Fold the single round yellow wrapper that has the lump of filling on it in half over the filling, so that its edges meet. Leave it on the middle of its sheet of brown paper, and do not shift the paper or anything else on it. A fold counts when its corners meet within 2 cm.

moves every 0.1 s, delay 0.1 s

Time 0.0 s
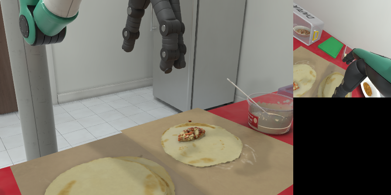C521 R501525373500600500553500415119t521487652i530630654m506630655

hold
Ri499500500m500498500
Ri497500500m500476498
Ri494500500m501446482
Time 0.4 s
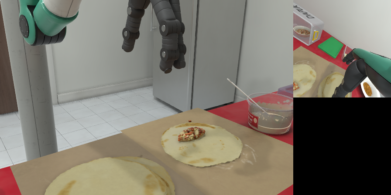C521 R501525373500600500553500415119t521487652i529630654m506629654

Ri493500499m502433454
Rm502452449
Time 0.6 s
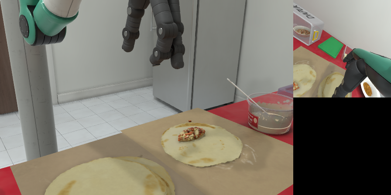C521 R501525373500600500553500415102t521486652i525629653m506588645

Rm502479463
hold
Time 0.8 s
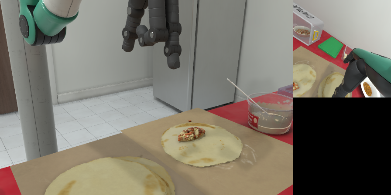C521 R501525373500600500553500415085t521486652i522626654m508557606

Rm501498492
Ri499499500m500500494
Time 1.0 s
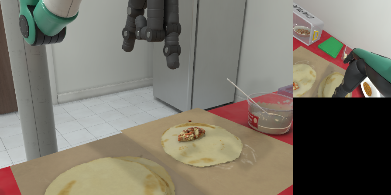C521 R501525373500600500553500415083t521486652i522625654m508554598

R509505502501500501500t500506501i499494500
R523513505502500501500t500511501i500489500
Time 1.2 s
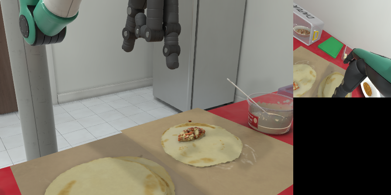C521 R502525373500600500553500415082t521486652i522623655m509554594

R533520507503499502500t500513501i500492499
R538524508503499502500t500513500
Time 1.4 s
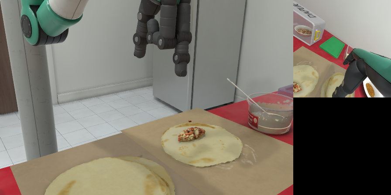C521 R508529374498600502553503415069t522495653i521614656m508554593

R539526508503499502500t500512500i500494499
R538528508504499502500t500512500i500489500
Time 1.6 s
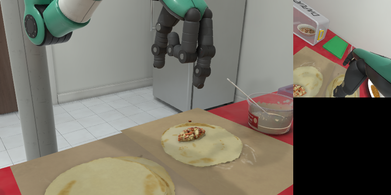C521 R516535376496600505554506416060t522503653i521612655m508554593

R537530507504499501500t500512500i500488500
R536532508503499501500t500511500i500488500
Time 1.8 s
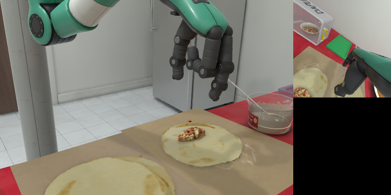C521 R525541378494600508554510417049t522510653i522604655m508554593

R534533507503500501500t500510500i500488500
R531536506504500501500t500509500i501488500
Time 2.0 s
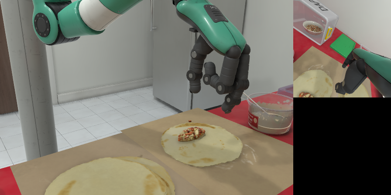C521 R533549380492599510555513417039t522517653i521597655m508554593

R526537505504499501500t500509500i501488500
R522536504503499501500t500509500i501489500
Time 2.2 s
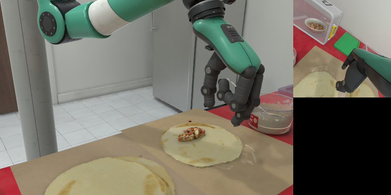C521 R539557381490599514554517418030t522522653i522590655m508554593

R516533503502499501500t500509500i501495500
R511528502502500500500t500505500i500499500
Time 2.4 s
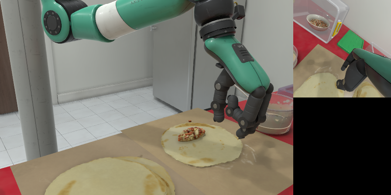C521 R543565382488598516555520419021t521528653i523583655m508554593

R506518501t500507498i501490498m500500499
R502507500500500499500t500501500i500498500m500500501
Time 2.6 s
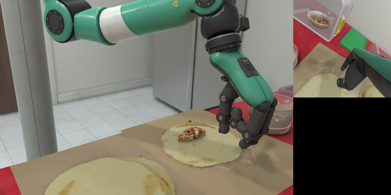C521 R545570382488598517554521419017t522531653i523583655m508554593

R500501500t500501500i500499500m500500501
Rt501513497i502490497m500500498
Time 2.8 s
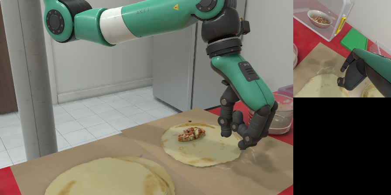C521 R546571382488598517555521419013t521533653i523578654m508554593

Rt500501500i500502500m500500499
R499505502t500504499i500497499
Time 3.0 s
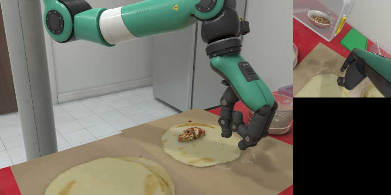C521 R546571382488598517555521419004t522539652i524573653m508554592

R499513505t499495502i498508502m500500501
R498518505m500500501
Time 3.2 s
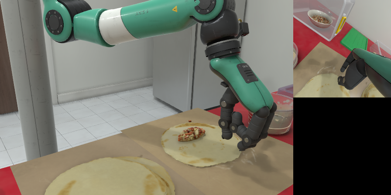C521 R546573383488598517555521419007t522538652i524576653m508554592

R498518503
R499512501
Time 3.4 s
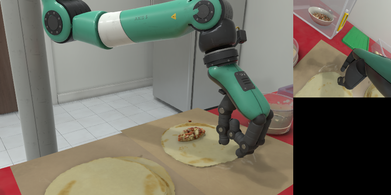C521 R545577384488598517555521419011t521536653i523580655m509554593

hold
R500500500
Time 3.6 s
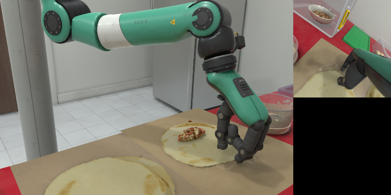C521 R545579384488598517555521419012t521535653i523581655m509554593

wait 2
R500501500
R500502500
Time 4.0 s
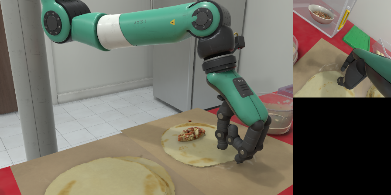C521 R545579384489598517555520419012t521535653i523581655m509554593

R500503500
R500503500
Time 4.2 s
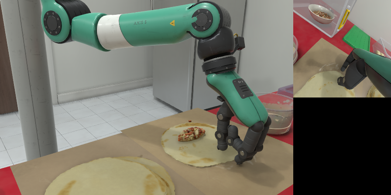C521 R545580384489598517555521419012t521535653i523581655m509554593

R500502500
R500503501
R500504501
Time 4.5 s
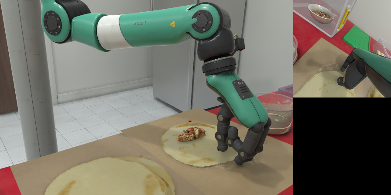C521 R545580384489598517555520419012t521535653i523580654m509554593

R500500500
hold
Ri499502501
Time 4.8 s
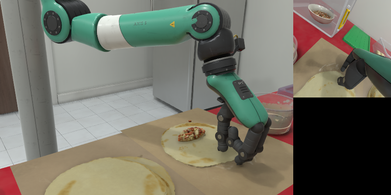C521 R545580384489598517555520419012t521535653i523580654m509554593

Ri500501501
Ri500502501
Ri500502500
hold
R499501501
Ri499502500
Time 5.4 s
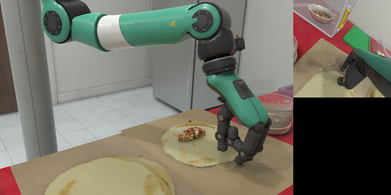C521 R545580384489598517555520419012t521535653i523580655m509554593

hold
hold
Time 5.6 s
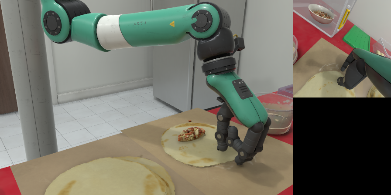C521 R545580384489598517555520419012t521535653i523581655m509554593

hold
R497501504
R494500509
R492501511
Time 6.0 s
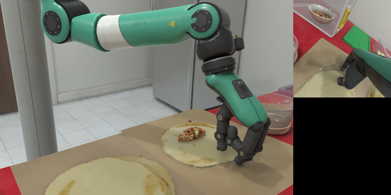C521 R545580384489598517555520419012t521535653i523581655m509554593

R492501510
R493500510
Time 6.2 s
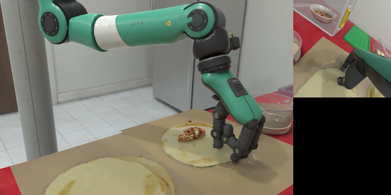C521 R543580387489598517555520419013t521535653i523582655m509554593

R493501511
R493501510
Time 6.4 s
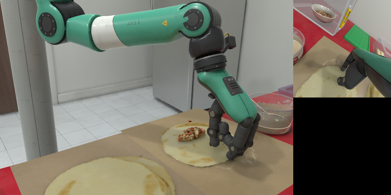C521 R542580389489598517555520419013t521535653i523582655m509554593

R492500510i500500501
R492500510
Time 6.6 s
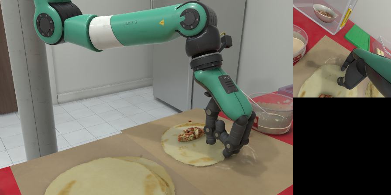C521 R540580391489598517555520419013t521535653i523582655m509554593

R494501510
R496501506i500499500
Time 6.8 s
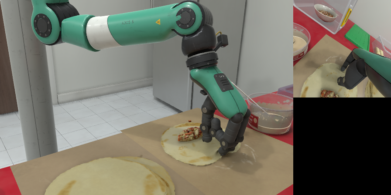C521 R538580394489598517555520419013t521535653i523582656m509554593

Ri500499499
Ri500499499
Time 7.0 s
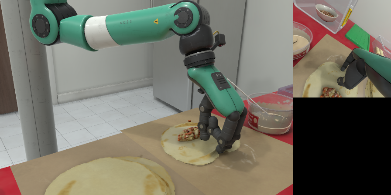C521 R538580395489598517555520419013t521535653i523582656m509554593

Ri500499499
hold
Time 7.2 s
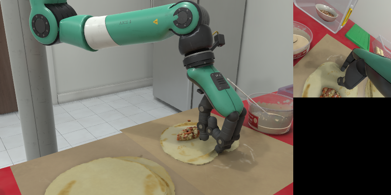C521 R537580395489598517555520419012t521535653i523581655m509554593

R500500501
R498500503
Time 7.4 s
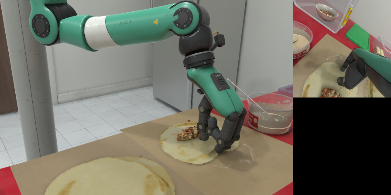C521 R537580395489598517555520419012t521535653i523580654m509554593

R497500505
R496500505
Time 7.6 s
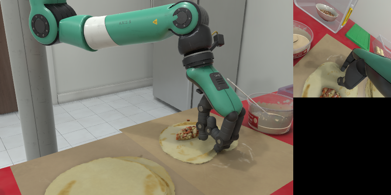C521 R537580396489598517555520419012t521535653i523580654m509554593

R497500504
hold
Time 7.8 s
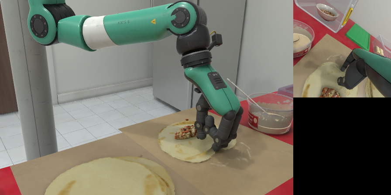C521 R536580397489598517555520419012t521535653i523580654m509554593

R500500501
hold
Ri500501501
hold
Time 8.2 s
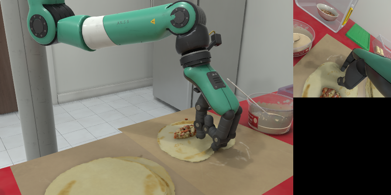C521 R536580397489598517555520419012t521535653i523580655m509554593

R499501501498500498500
R499502502493500495500
R498503503490499493500
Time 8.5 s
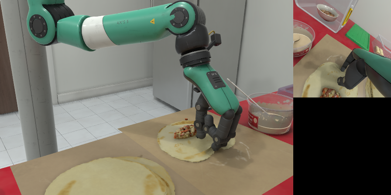C521 R536580397490598516555519419012t521535653i523580655m509554593

R498503502490499492500
R498502502491500494500
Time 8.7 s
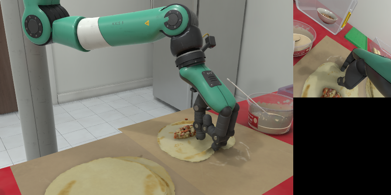C521 R536581398495600508556510418012t521535653i523580655m509554593

R499502501494500496500i499501500
R500501501496500497500
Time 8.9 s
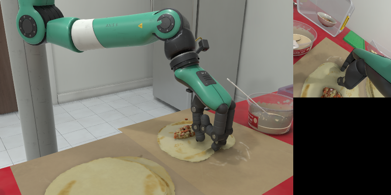C521 R536581398499600501556501417012t521535653i523581655m509554593

hold
hold
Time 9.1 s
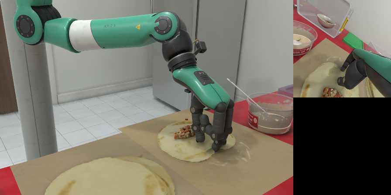C521 R536581398502600498557497418012t521535653i523581655m509554593

Rt501500500
hold
R500502500
R500503500i500500499
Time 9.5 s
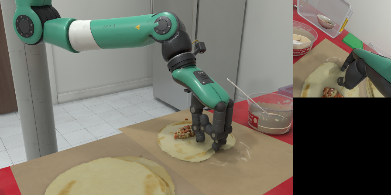C521 R536581398502600498557497418012t520535653i523581655m509554593

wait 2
Rt502501500
Rt501503500i500498500
Rt502508499i501493499m500500497
R500503499t502513497i502488497m500499496
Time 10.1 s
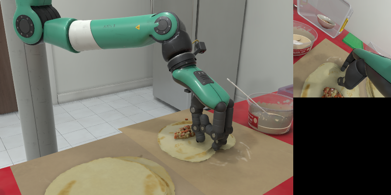C521 R536581398502600498557497418012t521535653i523581654m509554593

R501503497i501491498
R502502495t500505499i500497500m500500496
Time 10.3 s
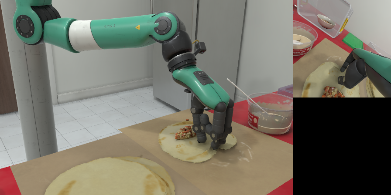C521 R536581398502600498557497418003t522541652i524574653m509554590

R503501495t500498501i500503501m500500496
R503500495i499504501m500500496
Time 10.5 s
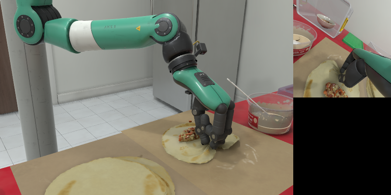C521 R536582397502600498556497418000t522547651i525571653m509554588

R503500495t499497501m500500496
R503501496t499498501i499502501m500501498
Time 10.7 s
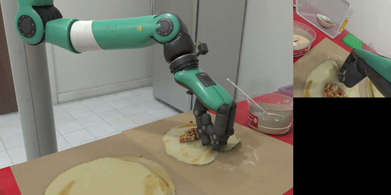C521 R537582396502600498557497418000t522545652i524573653m509554586

Rt500498501i500502501m500501501
Rt500498501m500500503
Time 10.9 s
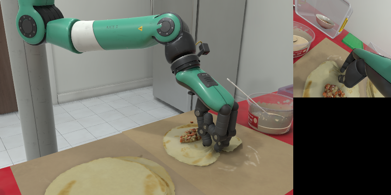C521 R538581395502600498557497418001t522543652i524575654m509554584

Rm500500504
Rm500500503
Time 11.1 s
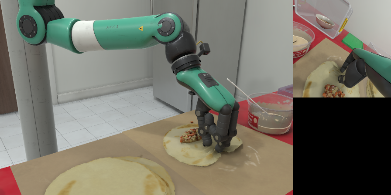C521 R538581395502600498556497418003t521542653i524576654m509555585

R499500500m500500503
R499496500
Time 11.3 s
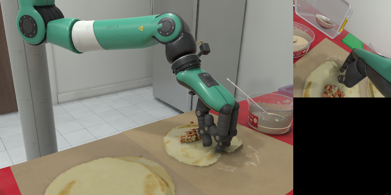C521 R538581395502600498556497418003t521542653i524576654m509554587

R503491500501499501500m500500502
R510487498504496503500t500496500i499503500m500500503
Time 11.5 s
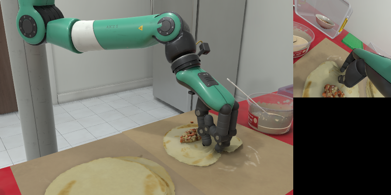C521 R537581395502600498556497418003t521542653i524576654m509554589

R518488495507493505500t500494500i499505500
R497503501499501499500m500500503
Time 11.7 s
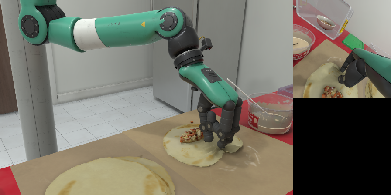C521 R539578395500600500559500419004t521541653i524576654m509554590

hold
hold
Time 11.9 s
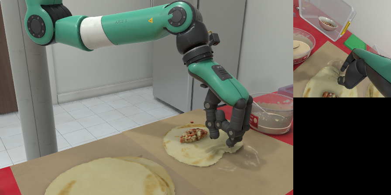C521 R540578394499600501559501419010t521537653i523580654m509554592

hold
hold
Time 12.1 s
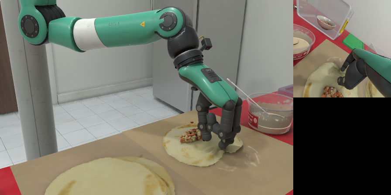C521 R539579395501600499558499419011t521536653i523581654m509554593

R508496499502499502500t500496500i499503500
R517493498505497504500
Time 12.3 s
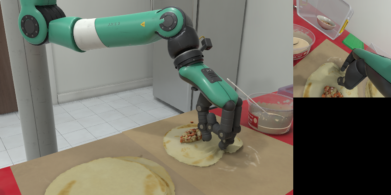C521 R539579395501600499558499419011t521536653i523581654m509554593

R523495498506496505500t500497500
R524500498505496504500
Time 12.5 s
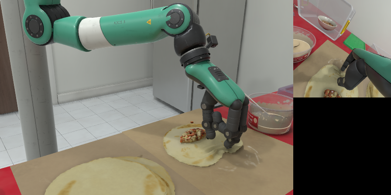C521 R542577394498600503560504420015t521533653i523583654m509554593

R518504499503498502500
R510507500501499501500
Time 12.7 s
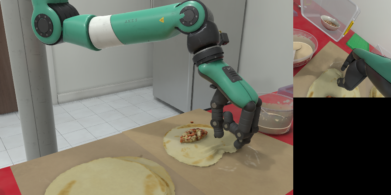C521 R547577394494600507562509422016t521532653i523583654m509554593

R504507501
R501505501
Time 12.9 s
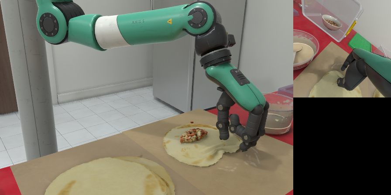C521 R550579394493599508562510423016t521532653i523583654m509554593

hold
hold
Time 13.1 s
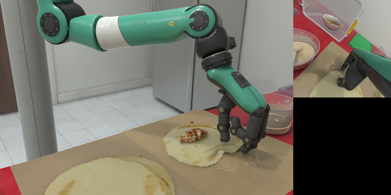C521 R550580394493599508563510423016t521532653i523583654m509554593

hold
R498500502
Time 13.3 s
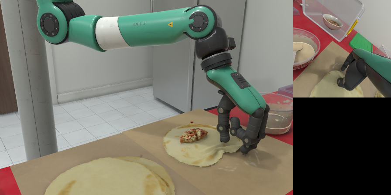C521 R550580394493599508563510423016t521532653i523583654m509554593

R496500504
R496500505
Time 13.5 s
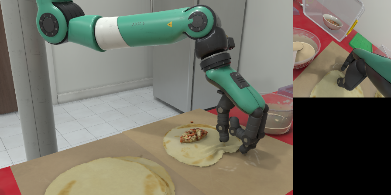C521 R549580395493599508563510423016t521532653i523583654m509554593

R496501505
R496500504
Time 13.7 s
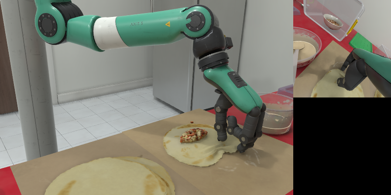C521 R549581396494599508563510423016t521532653i523583654m509554593

R497498504
R498497504
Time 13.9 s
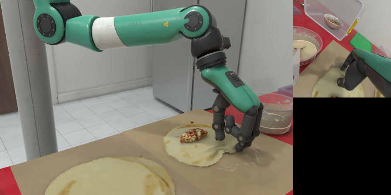C521 R548580397494600508563510423016t521532653i523583654m509554593

R497497503
R497496503
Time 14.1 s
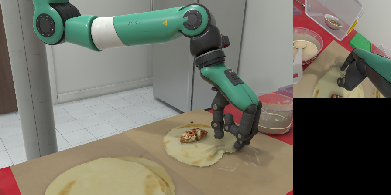C521 R547580398494600508563510423016t521532653i523583654m509554593

R497496503
R498497502
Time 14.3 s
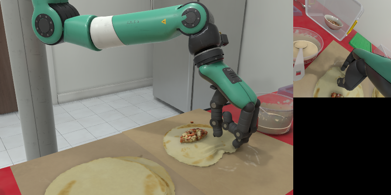C521 R547579399494600508563510423016t521532653i523583654m509554593

hold
hold
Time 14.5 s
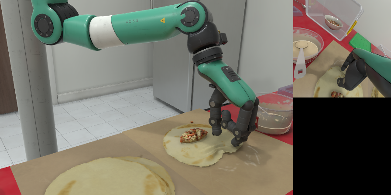C521 R546578399494600508563510423016t521532653i523583654m509554593

hold
R496497494499502499500t500505500i500496500
R492495488498504498500
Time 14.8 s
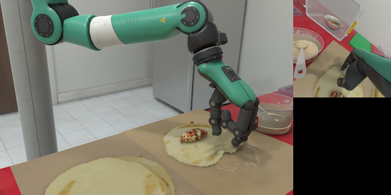C521 R546578399494600507562510422016t521532653i523583654m509554593

R489498484497505497500t500505500
R489503483496505497500i500497499m500500499
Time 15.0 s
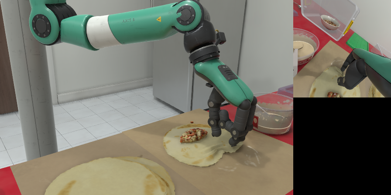C521 R544577395496600506560507420011t521536653i523580655m509554593

R492507489496503497500t501513497i502487497m500500497
R496509495497502498500t500502500i500498500m499500500
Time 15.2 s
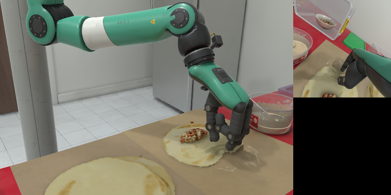C521 R542578392498600503557503418008t521538653i523578654m509554593

R498508498t501511497i501490498m500500498
R499507500t500494502i499506502m500500502
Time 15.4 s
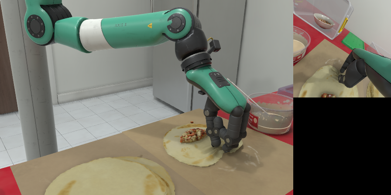C521 R541580391499600501556501417000t522543652i524573653m508554592

hold
R500501500t499491502
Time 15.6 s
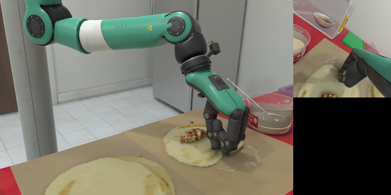C521 R541582391499600501556501417000t522544652i524573654m509554592

Ri499505501
Rt500498500
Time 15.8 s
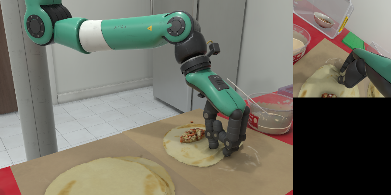C521 R541581391500600501556501417006t522538653i524576654m509554593

Ri499504501
Rt500504500i500500501
R499501502t500505500i500497500
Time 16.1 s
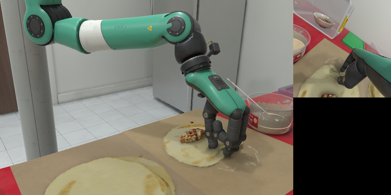C521 R541581391500600501556501417008t522538653i523577655m509554593

R497501504t500505500i501495500
R497501504t500505500i501494500
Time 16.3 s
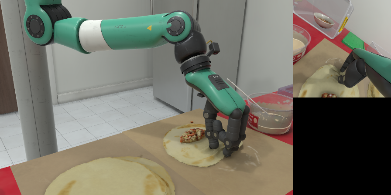C521 R541581391500600501556501417004t522541653i524576655m509554593

R498501503t500504500i501495500
Rt500504500i501494500
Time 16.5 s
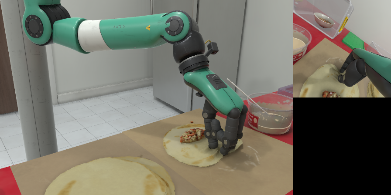C521 R540581392500600501556501417000t522544653i524573655m509554593

Rt500504500i501494500
Rt500504500i501494500
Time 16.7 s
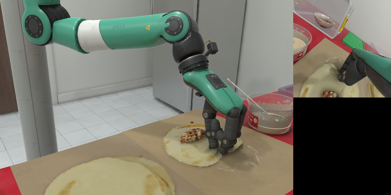C521 R540581392500600501556501417000t522546653i525570656m509554593

Rt500504500i501493499
Rt500504500i501493498
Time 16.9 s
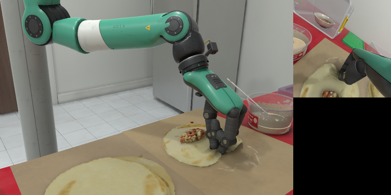C521 R540581392500600501556501417000t522548653i525567656m509554593

R500501501t499505500
Rt500507499i500498499
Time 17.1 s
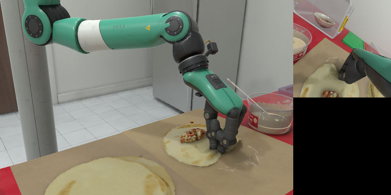C521 R540581392500600501556501417000t522548654i525566655m509554593

Rt500506498i500495498m500500499
Rt501510496i502490497m500500496
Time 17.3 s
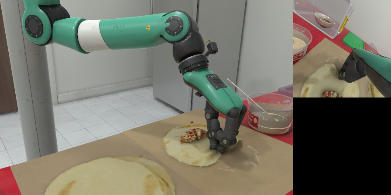C521 R540581392500600501556501417000t521550654i525567655m509554593

R499498500t501514495i502485495
R499494501m500500496
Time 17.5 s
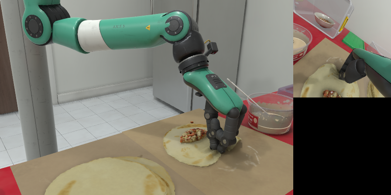C521 R540581392499600501556501417000t521551653i525565655m509554591

R499490502m500500496
R499489502m500500496
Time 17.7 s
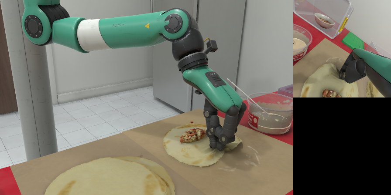C521 R540580393500600501556501417000t520552653i525564655m509554589

R499493502i502488496m500500496
Rt503512496m500500496
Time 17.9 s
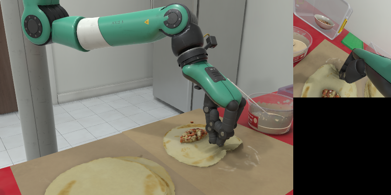C521 R539577393500600501556501417000t520551653i525565655m509554586

Rm500500496
Rt502501500i500499500m500500499
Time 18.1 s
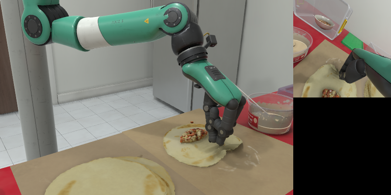C521 R539577393500600501556501417000t519551653i525565655m509555583

Rt502501500i500501500m500500505
Rm500500507
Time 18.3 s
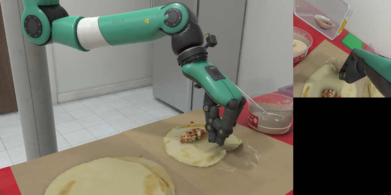C521 R539577393499600501556501417000t519550654i525565655m509554582

Rm500500507
Rm500500505
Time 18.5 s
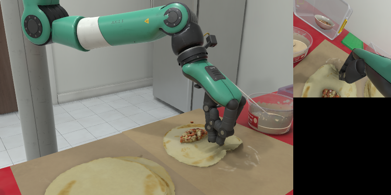C521 R539577393499600501556501417000t520549654i525564655m509554588

hold
Rm500500502
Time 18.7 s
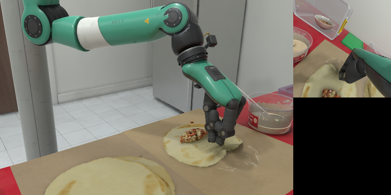C521 R539577393499600501556501417000t520549654i525564655m509554591

hold
Rm500500501
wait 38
R508498502501494501500t502502499i500502500
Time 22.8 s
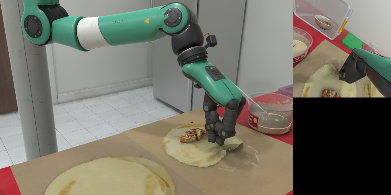C521 R539577393499600501556501417000t520549654i525564655m509554593

R516497505502488502500t502494500i499509501
R522498505502486501500t501486500i497518502
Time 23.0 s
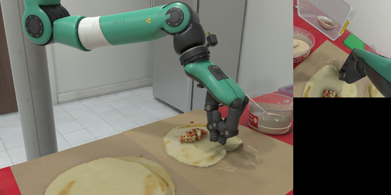C521 R542577394498600502561503421000t520548654i525564655m509554593

R522502503501486501500t501483499i497519500
R517505502501489501500i498515499
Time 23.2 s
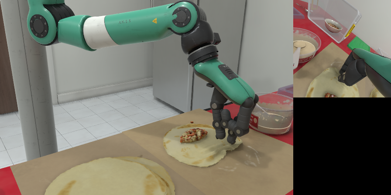C521 R547577395497600503569504428003t521540654i524572657m509554593

R510509503501493500500i499510498
R504509502i499506499
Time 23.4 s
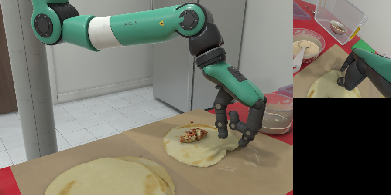C521 R550578396496600503574505433016t521532653i523581655m509554593

R501507501
R499504501
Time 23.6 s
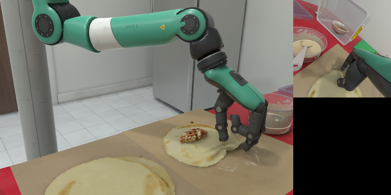C521 R551580396496600503575505435019t521531653i522585655m509554593

hold
hold
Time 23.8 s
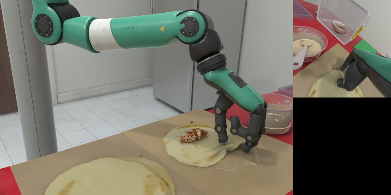C521 R550581396496600503575505434019t521530653i522586655m509554593

hold
R499501501
R498501502
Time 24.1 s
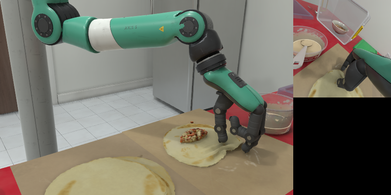C521 R550581396496600503575505434019t521530653i522586655m509554593

R496501503
R495501503
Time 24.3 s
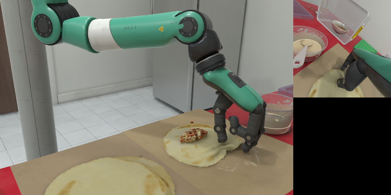C521 R550581397496600503575505434020t521530653i522586655m509554593

R496501504
R496501504
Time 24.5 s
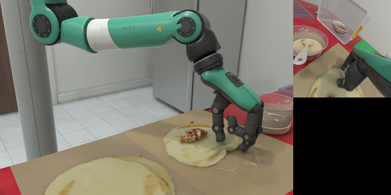C521 R549581397496600503575505434020t521530653i522586655m509554593

R495501504
R496501504
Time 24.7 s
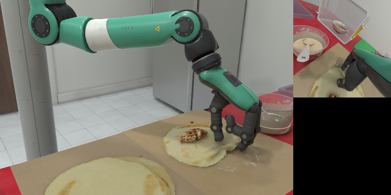C521 R548581398497600503575505434020t521530653i522586655m509554593

Ri500499499
R499501501
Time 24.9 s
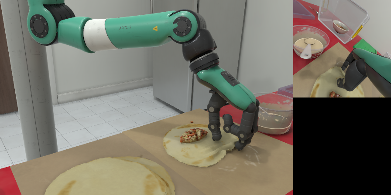C521 R547581399497600503575505434020t521530653i522586655m509554593

hold
hold
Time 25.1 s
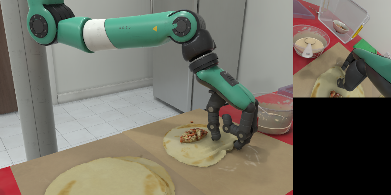C521 R547581399496600503575505434019t521530653i523585654m509554593

Rt500502500
R501500499t500504501i500498501
R502500498
R503500497t500504500i500497500
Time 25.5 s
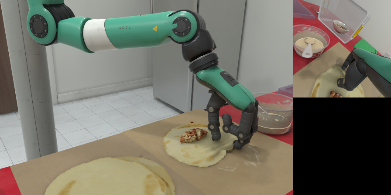C521 R547581399496600503575505434017t521532653i523585654m509554593

R503501498t500505500i500496500
R502501499t500506499i500496500
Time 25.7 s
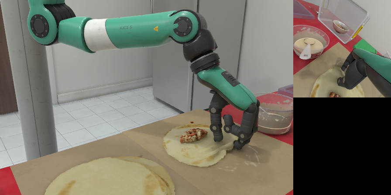C521 R548581398496600503575505434014t521534654i523582655m509554593

Rt500505500
Rt500504500i501496500
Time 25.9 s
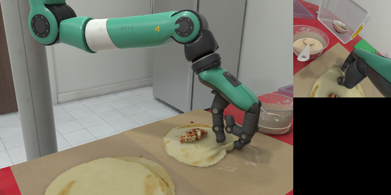C521 R548581398496600503575505434009t521537653i523580655m509554593

R500501500t500503500i501495500
Rt500504500
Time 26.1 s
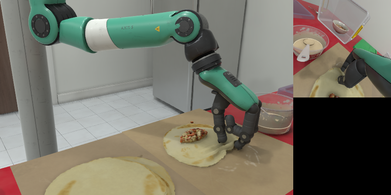C521 R548581398496600503575505434006t521540653i523579655m509554593

Rt500504500i500495500
Rt500504500i500495500
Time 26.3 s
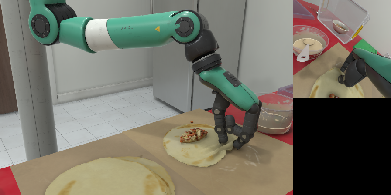C521 R548581398496600503575505434003t522542653i524576655m509554593

Rt500504500i501495500
Rt500504500i501494500
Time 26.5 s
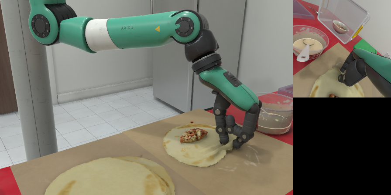C521 R548581398496600503575505434000t522544653i524573655m509554593

Rt500504500i501495500
Rt500505500i501494500
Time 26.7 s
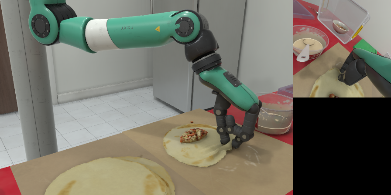C521 R548581398496600503575505434000t522547653i525570655m509554593

R499500500t500505500i501494499
R499497501t500506499i501493498
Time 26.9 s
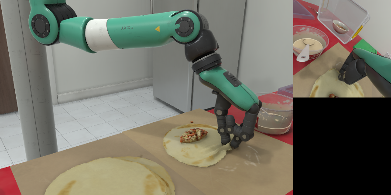C521 R548581398496600503575505434000t522548654i525569656m509554593

R498492502i500495499
R497486503t500510497i501490497m500500498
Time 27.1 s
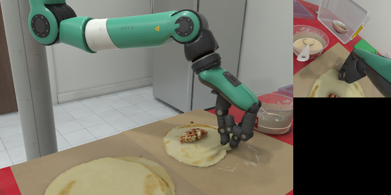C521 R548581398496600503575505434000t522548654i525568656m509554593

R495483504t501514495i502486495m500499496
R496488503t501516495i503484495
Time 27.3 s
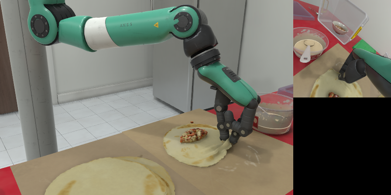C521 R547578399496600503575505434000t521548654i524568656m509554592

Rm500500496
Rt501515495m500500496
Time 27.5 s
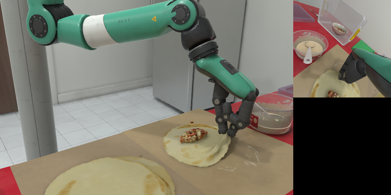C521 R546575400496600503575505434000t522549654i525568656m509554589

Rt501517495i502484495m500500496
R499499500m500500496
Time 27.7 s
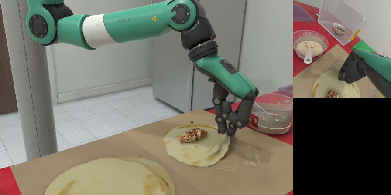C521 R546575400496600503575505434000t522548655i525567656m509554587

R494495500498497498500m500500496
R489490500497494496500m500500496
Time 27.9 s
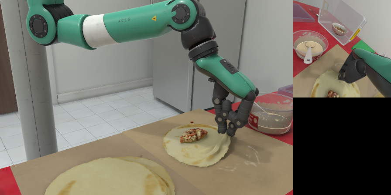C521 R546575400496600503575505434000t522548655i525567656m509554584

R484489501496493494500m500500497
R482491502495493493500m500501498
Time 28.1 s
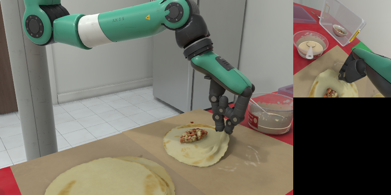C521 R544572400499600501578501438000t521548655i525567656m509554582

R481492504495495493500m500501498
R483494507495497493500m500502498
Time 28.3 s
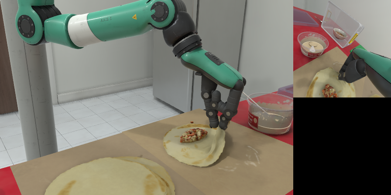C521 R540570400504600497582494442000t521548655i525567656m509554580

R489497505497499495500
hold
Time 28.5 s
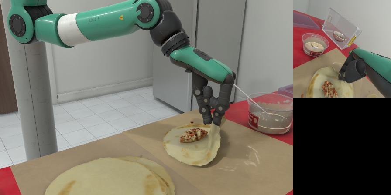C521 R537569401510599493582488445000t521548655i525567656m509555579

R500500500500500500500
hold
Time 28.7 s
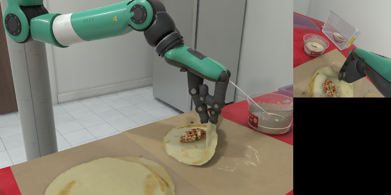C521 R536568402512599492582486445000t521548655i525567656m509556578

hold
R497502511498507498500
R494504523497514496500
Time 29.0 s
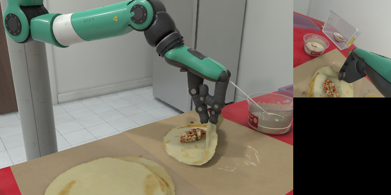C521 R536568402512599492582486445000t521548655i525567656m509556578

R494505529496516495500
R498507529495517495500
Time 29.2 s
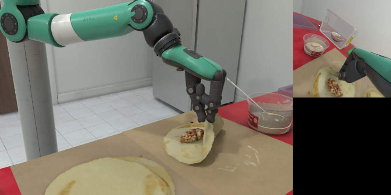C521 R535569406513598489576483437000t521548655i525567656m509556578

R500510527495517496500
R501512524495517496500
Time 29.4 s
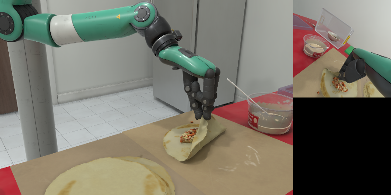C521 R534571413515597483566477429000t521548655i525567656m509556578

R502512520494517496500
R501511516495515497500
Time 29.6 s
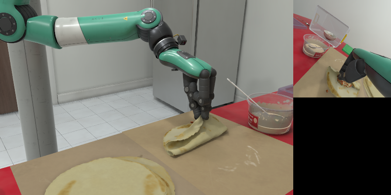C521 R534573418516596477555472422000t521548655i525567656m509556578

R501506509497509498500
hold
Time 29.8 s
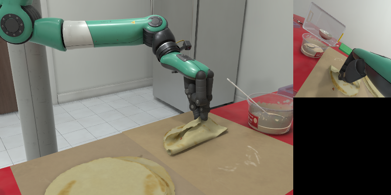C521 R535576421516594471545467417000t521548655i525567656m509556578

hold
hold
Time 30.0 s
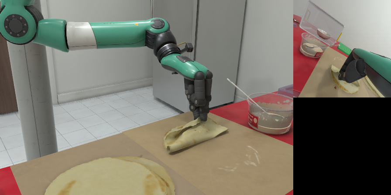C521 R535576422516594469543465416000t521548655i525567656m509556578

R500500500
hold
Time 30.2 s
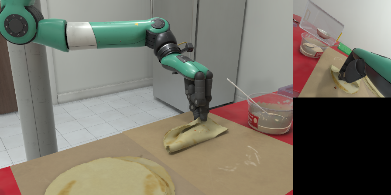C521 R535576422515594469543466416000t521548655i525567656m509556578

hold
R500500500500501500500
R500501501500502500500
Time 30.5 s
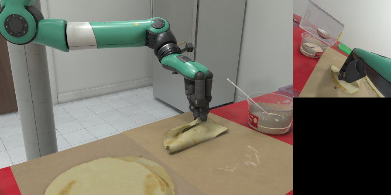C521 R535576422515594469543466416000t521548655i525567656m509556578

R499504504500508500500
R498507508499515499500
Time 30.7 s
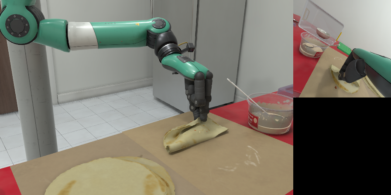C521 R535577422514594469540466415000t521548655i525567656m509556578

R498508509498517499500
R499506507498515500500
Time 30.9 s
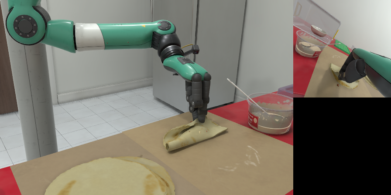C521 R534578424512593466529464411000t521548655i525567656m509556578

R500503504499508501500
hold
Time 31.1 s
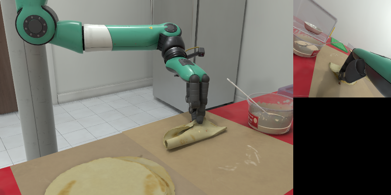C521 R534579425509593464520463409000t521548655i525567656m509556578

hold
hold
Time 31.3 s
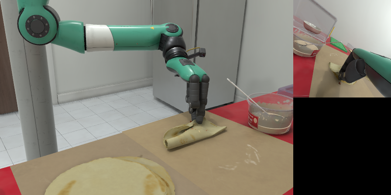C521 R534580425508593464520463409000t521548655i525567656m509556578

R500498500504500501500t501513496i502487496m500499502
R500496499509500502500t500502498i500499499m500499506
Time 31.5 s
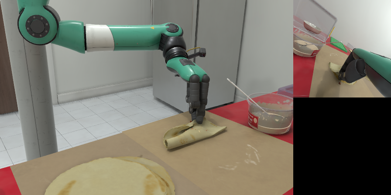C521 R534580426507593465520464409000t521548655i525567656m509556578

R500494500511499502500t500490499i499512500m500499508
R500493501511498502500t500487498i498515499m500498510
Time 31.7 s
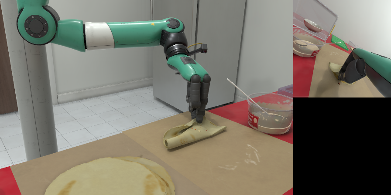C521 R534579426506596472520472406000t521546654i525567656m509555582

R498489501512495503500t500487499i498517498m500500509
R496485499512492504500t500493500i499508499m500500503
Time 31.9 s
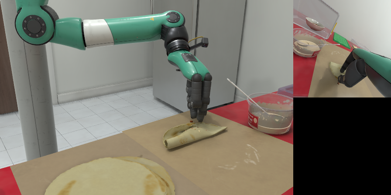C521 R533577426505598481523480405007t521538653i523577655m509554589

R492481492512490504500m500501503
R488479482511488504500
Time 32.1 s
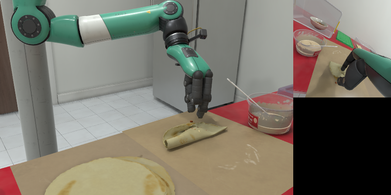C521 R532573426503600491530490405014t521534653i523583654m509554591

R483483471510486504500i500499500
R481490466509487504500
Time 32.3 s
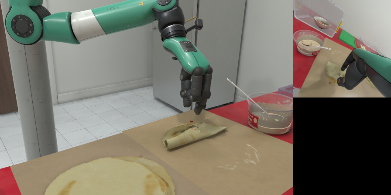C521 R529569422500600500540500408015t521534653i523583655m509554593

R487496478505493503500
R496499493501498501500
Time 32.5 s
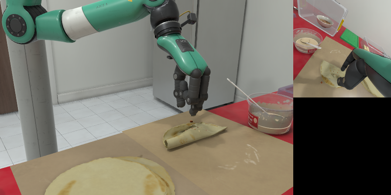C521 R524567415497600506548507412014t521534653i523582655m509554593

hold
hold
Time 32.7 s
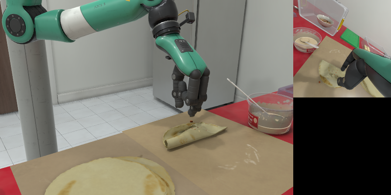C521 R524567414497600507548507413014t521534653i523582655m509554593

R491507501500498501500t500495500i499505500
R483514501501496501500
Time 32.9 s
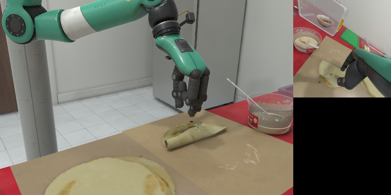C521 R524568414497600506549507413014t521534653i523582655m509554593

R484518500501496501500
R490518500500498500500
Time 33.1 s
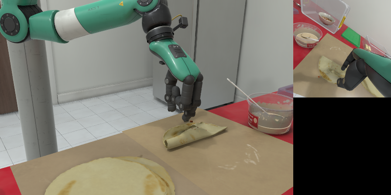C521 R520571415495600507552509415020t521530653i522586655m509555593

R494515503
R497510506
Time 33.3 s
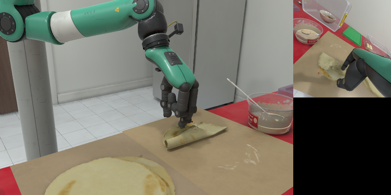C521 R518575415495600507552509415022t521529653i522587655m509555593

R499507509501499501500
R500505511
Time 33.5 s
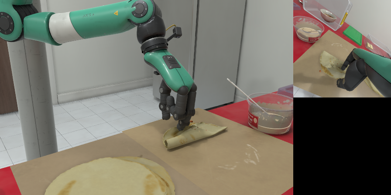C521 R517577416495600507553509415022t521529653i522587655m509555593

R502504512502500501500
R502503513
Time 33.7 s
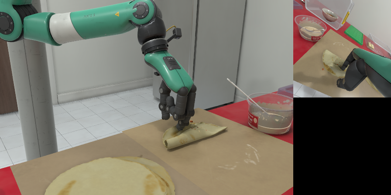C521 R517578419494600508553510416022t521529653i522587655m509555593

R503502514502500501500
R502502514502500502500
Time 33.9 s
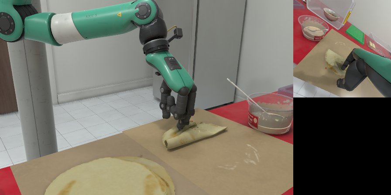C521 R518579422494599509553511416022t521529653i522587655m509555593

R502501509
R501500503501500500500
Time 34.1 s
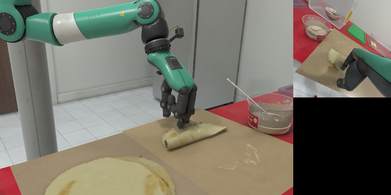C521 R519579425492599510553513416022t521529653i522587655m509555593

hold
hold
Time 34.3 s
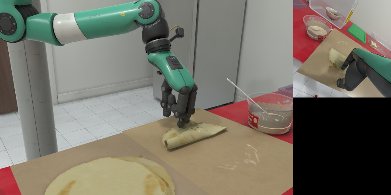C521 R519579425493599511553513416022t521529653i522587655m509555593

hold
R506497499
R513495499499500499500
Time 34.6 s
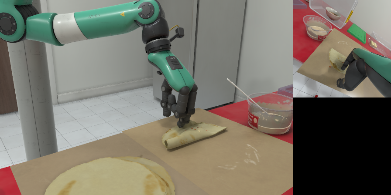C521 R519579425493599511553513416022t521529653i522587655m509555593

R517497501499501499500
R518500504499502499500
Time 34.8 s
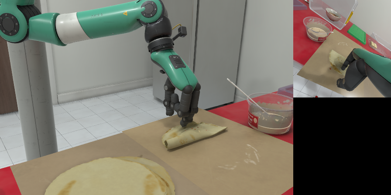C521 R522578425493599511553513416022t521529653i522587655m509555593

R517502506499502499500
R512503507499502499500
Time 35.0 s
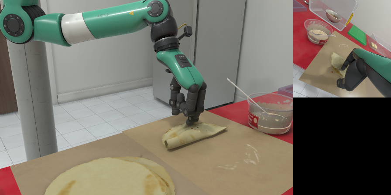C521 R526578426494599510551512415022t521529653i522587655m509555593

R506503508500501500500
R501502509502500501500
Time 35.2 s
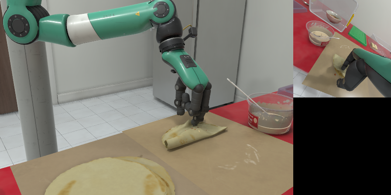C521 R528579427495599509550511414022t521529653i522587655m509555593

R498501510503500501500
R498500510502500501500
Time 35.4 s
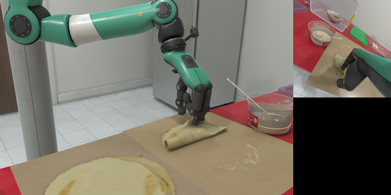C521 R529580429494599510550512414022t521529653i522587655m509555593

R498500508
R499499506
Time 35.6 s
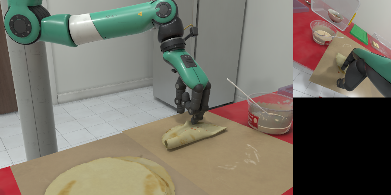C521 R528580431493599512550514414022t521529653i522587655m509555593

R498494505
R497488503
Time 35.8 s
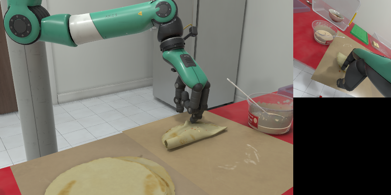C521 R528579433493599512550514414022t521529653i522587655m509555593

R495478498499499499500
R492469494497498498500
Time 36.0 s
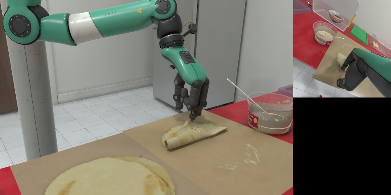C521 R527577434493599512550514414022t521529653i522587655m509555593

R487463488495498498500
R485464485495498498500
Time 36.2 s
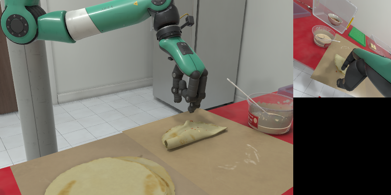C521 R526570432495599510551511415022t521529653i522587655m509555593

R490477490497499498500
R497492496
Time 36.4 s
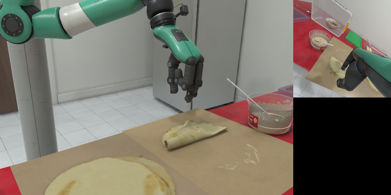C521 R522562429497600506553507415022t521529653i522587655m509555593

hold
hold
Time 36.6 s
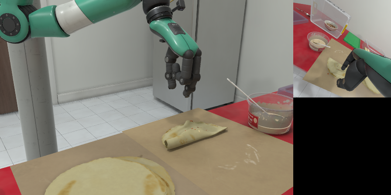C521 R522560428498600505553505415022t521529653i522587655m509555593

R490506482501500502500
R480513465503500503500
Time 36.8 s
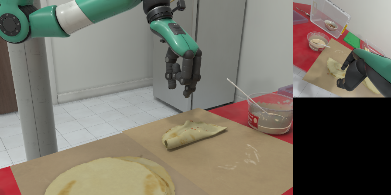C521 R522560428497600505553506415022t521529653i522587655m509555593

R479518457504500502500
R482522455503500502500
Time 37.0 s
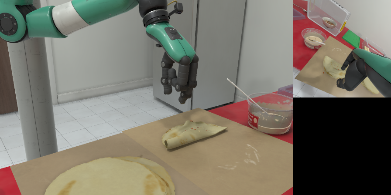C521 R517563421495600507553509416022t521529653i522587655m509555593

R484523459502500502500
R486522466501500501500
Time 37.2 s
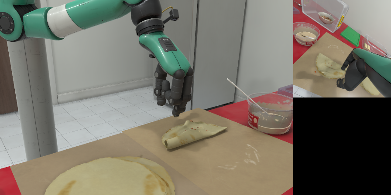C521 R513568411493599511553513416022t521529653i522587655m509555593

R491519478
R496515489
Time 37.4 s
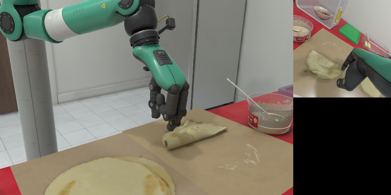C521 R510572403492599513553515416022t521529653i522587655m509555593

R499512495
R501510497
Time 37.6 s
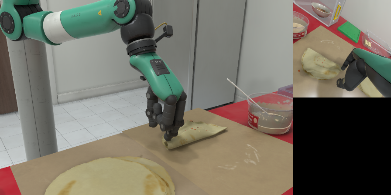C521 R509576401492599512553515416022t521529653i522587655m509555593

R503507497
R503505497
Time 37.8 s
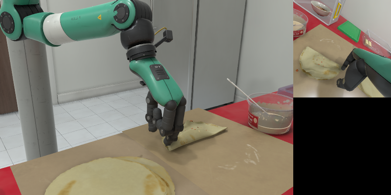C521 R509578400492599512553514416022t521529653i522587655m509555593

R501503498
hold
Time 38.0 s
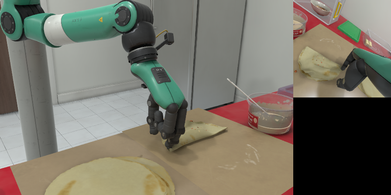C521 R509580399492599512553514416022t521529653i522587655m509555593

hold
R501494500
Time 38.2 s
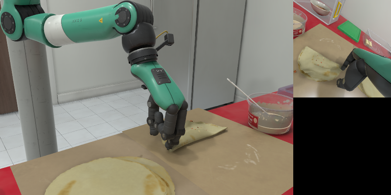C521 R509580399492599512553514416021t521529653i522586655m509555593

R501486500
R500475504499500499500
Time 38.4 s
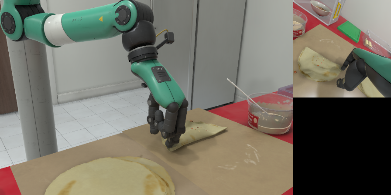C521 R510578399493599511553514416022t521529653i522587655m509555593

R500465508497500498500
R499459513496500497500
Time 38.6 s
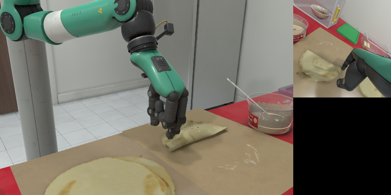C521 R510571400494599510553512416022t521529653i522587655m509555593

R498457518495500497500
R498458520495500498500
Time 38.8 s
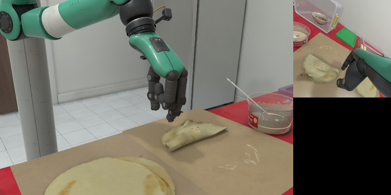C521 R510562403496600506553507416022t521529653i522587655m509555593

R498464518497500498500
R498479511499500499500
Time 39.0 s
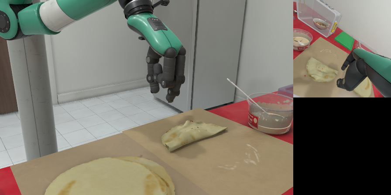C521 R509553407498600502553502415022t521529653i522587655m509555593

hold
hold
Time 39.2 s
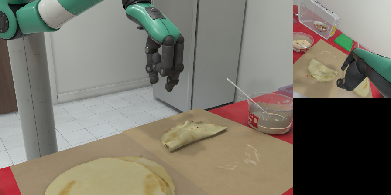C521 R509549409499600501553501415022t521529653i522587655m509555593

hold
hold
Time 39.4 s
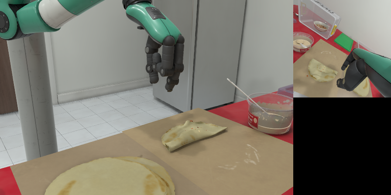C521 R509549409499600502553502415022t521529653i522587655m509555593

hold
hold
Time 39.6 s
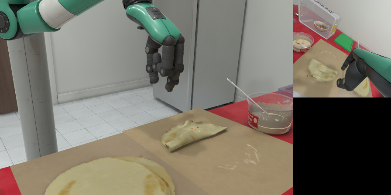C521 R509550409499600502553502415022t521529653i522587655m509555593

hold
hold
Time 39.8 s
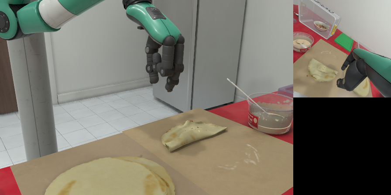C521 R509550409499600502553502415022t521529653i522587655m509555593

hold
hold
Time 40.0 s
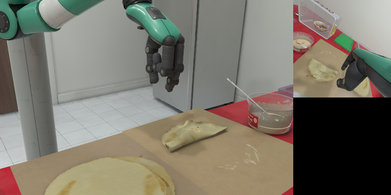C521 R509550409499600502553502415022t521529653i522587655m509555593

hold
hold
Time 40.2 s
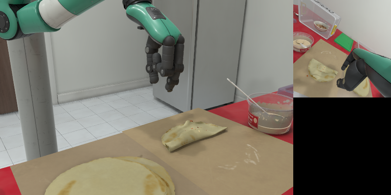C521 R509550409499600502553502415022t521529653i522587655m509555593

done
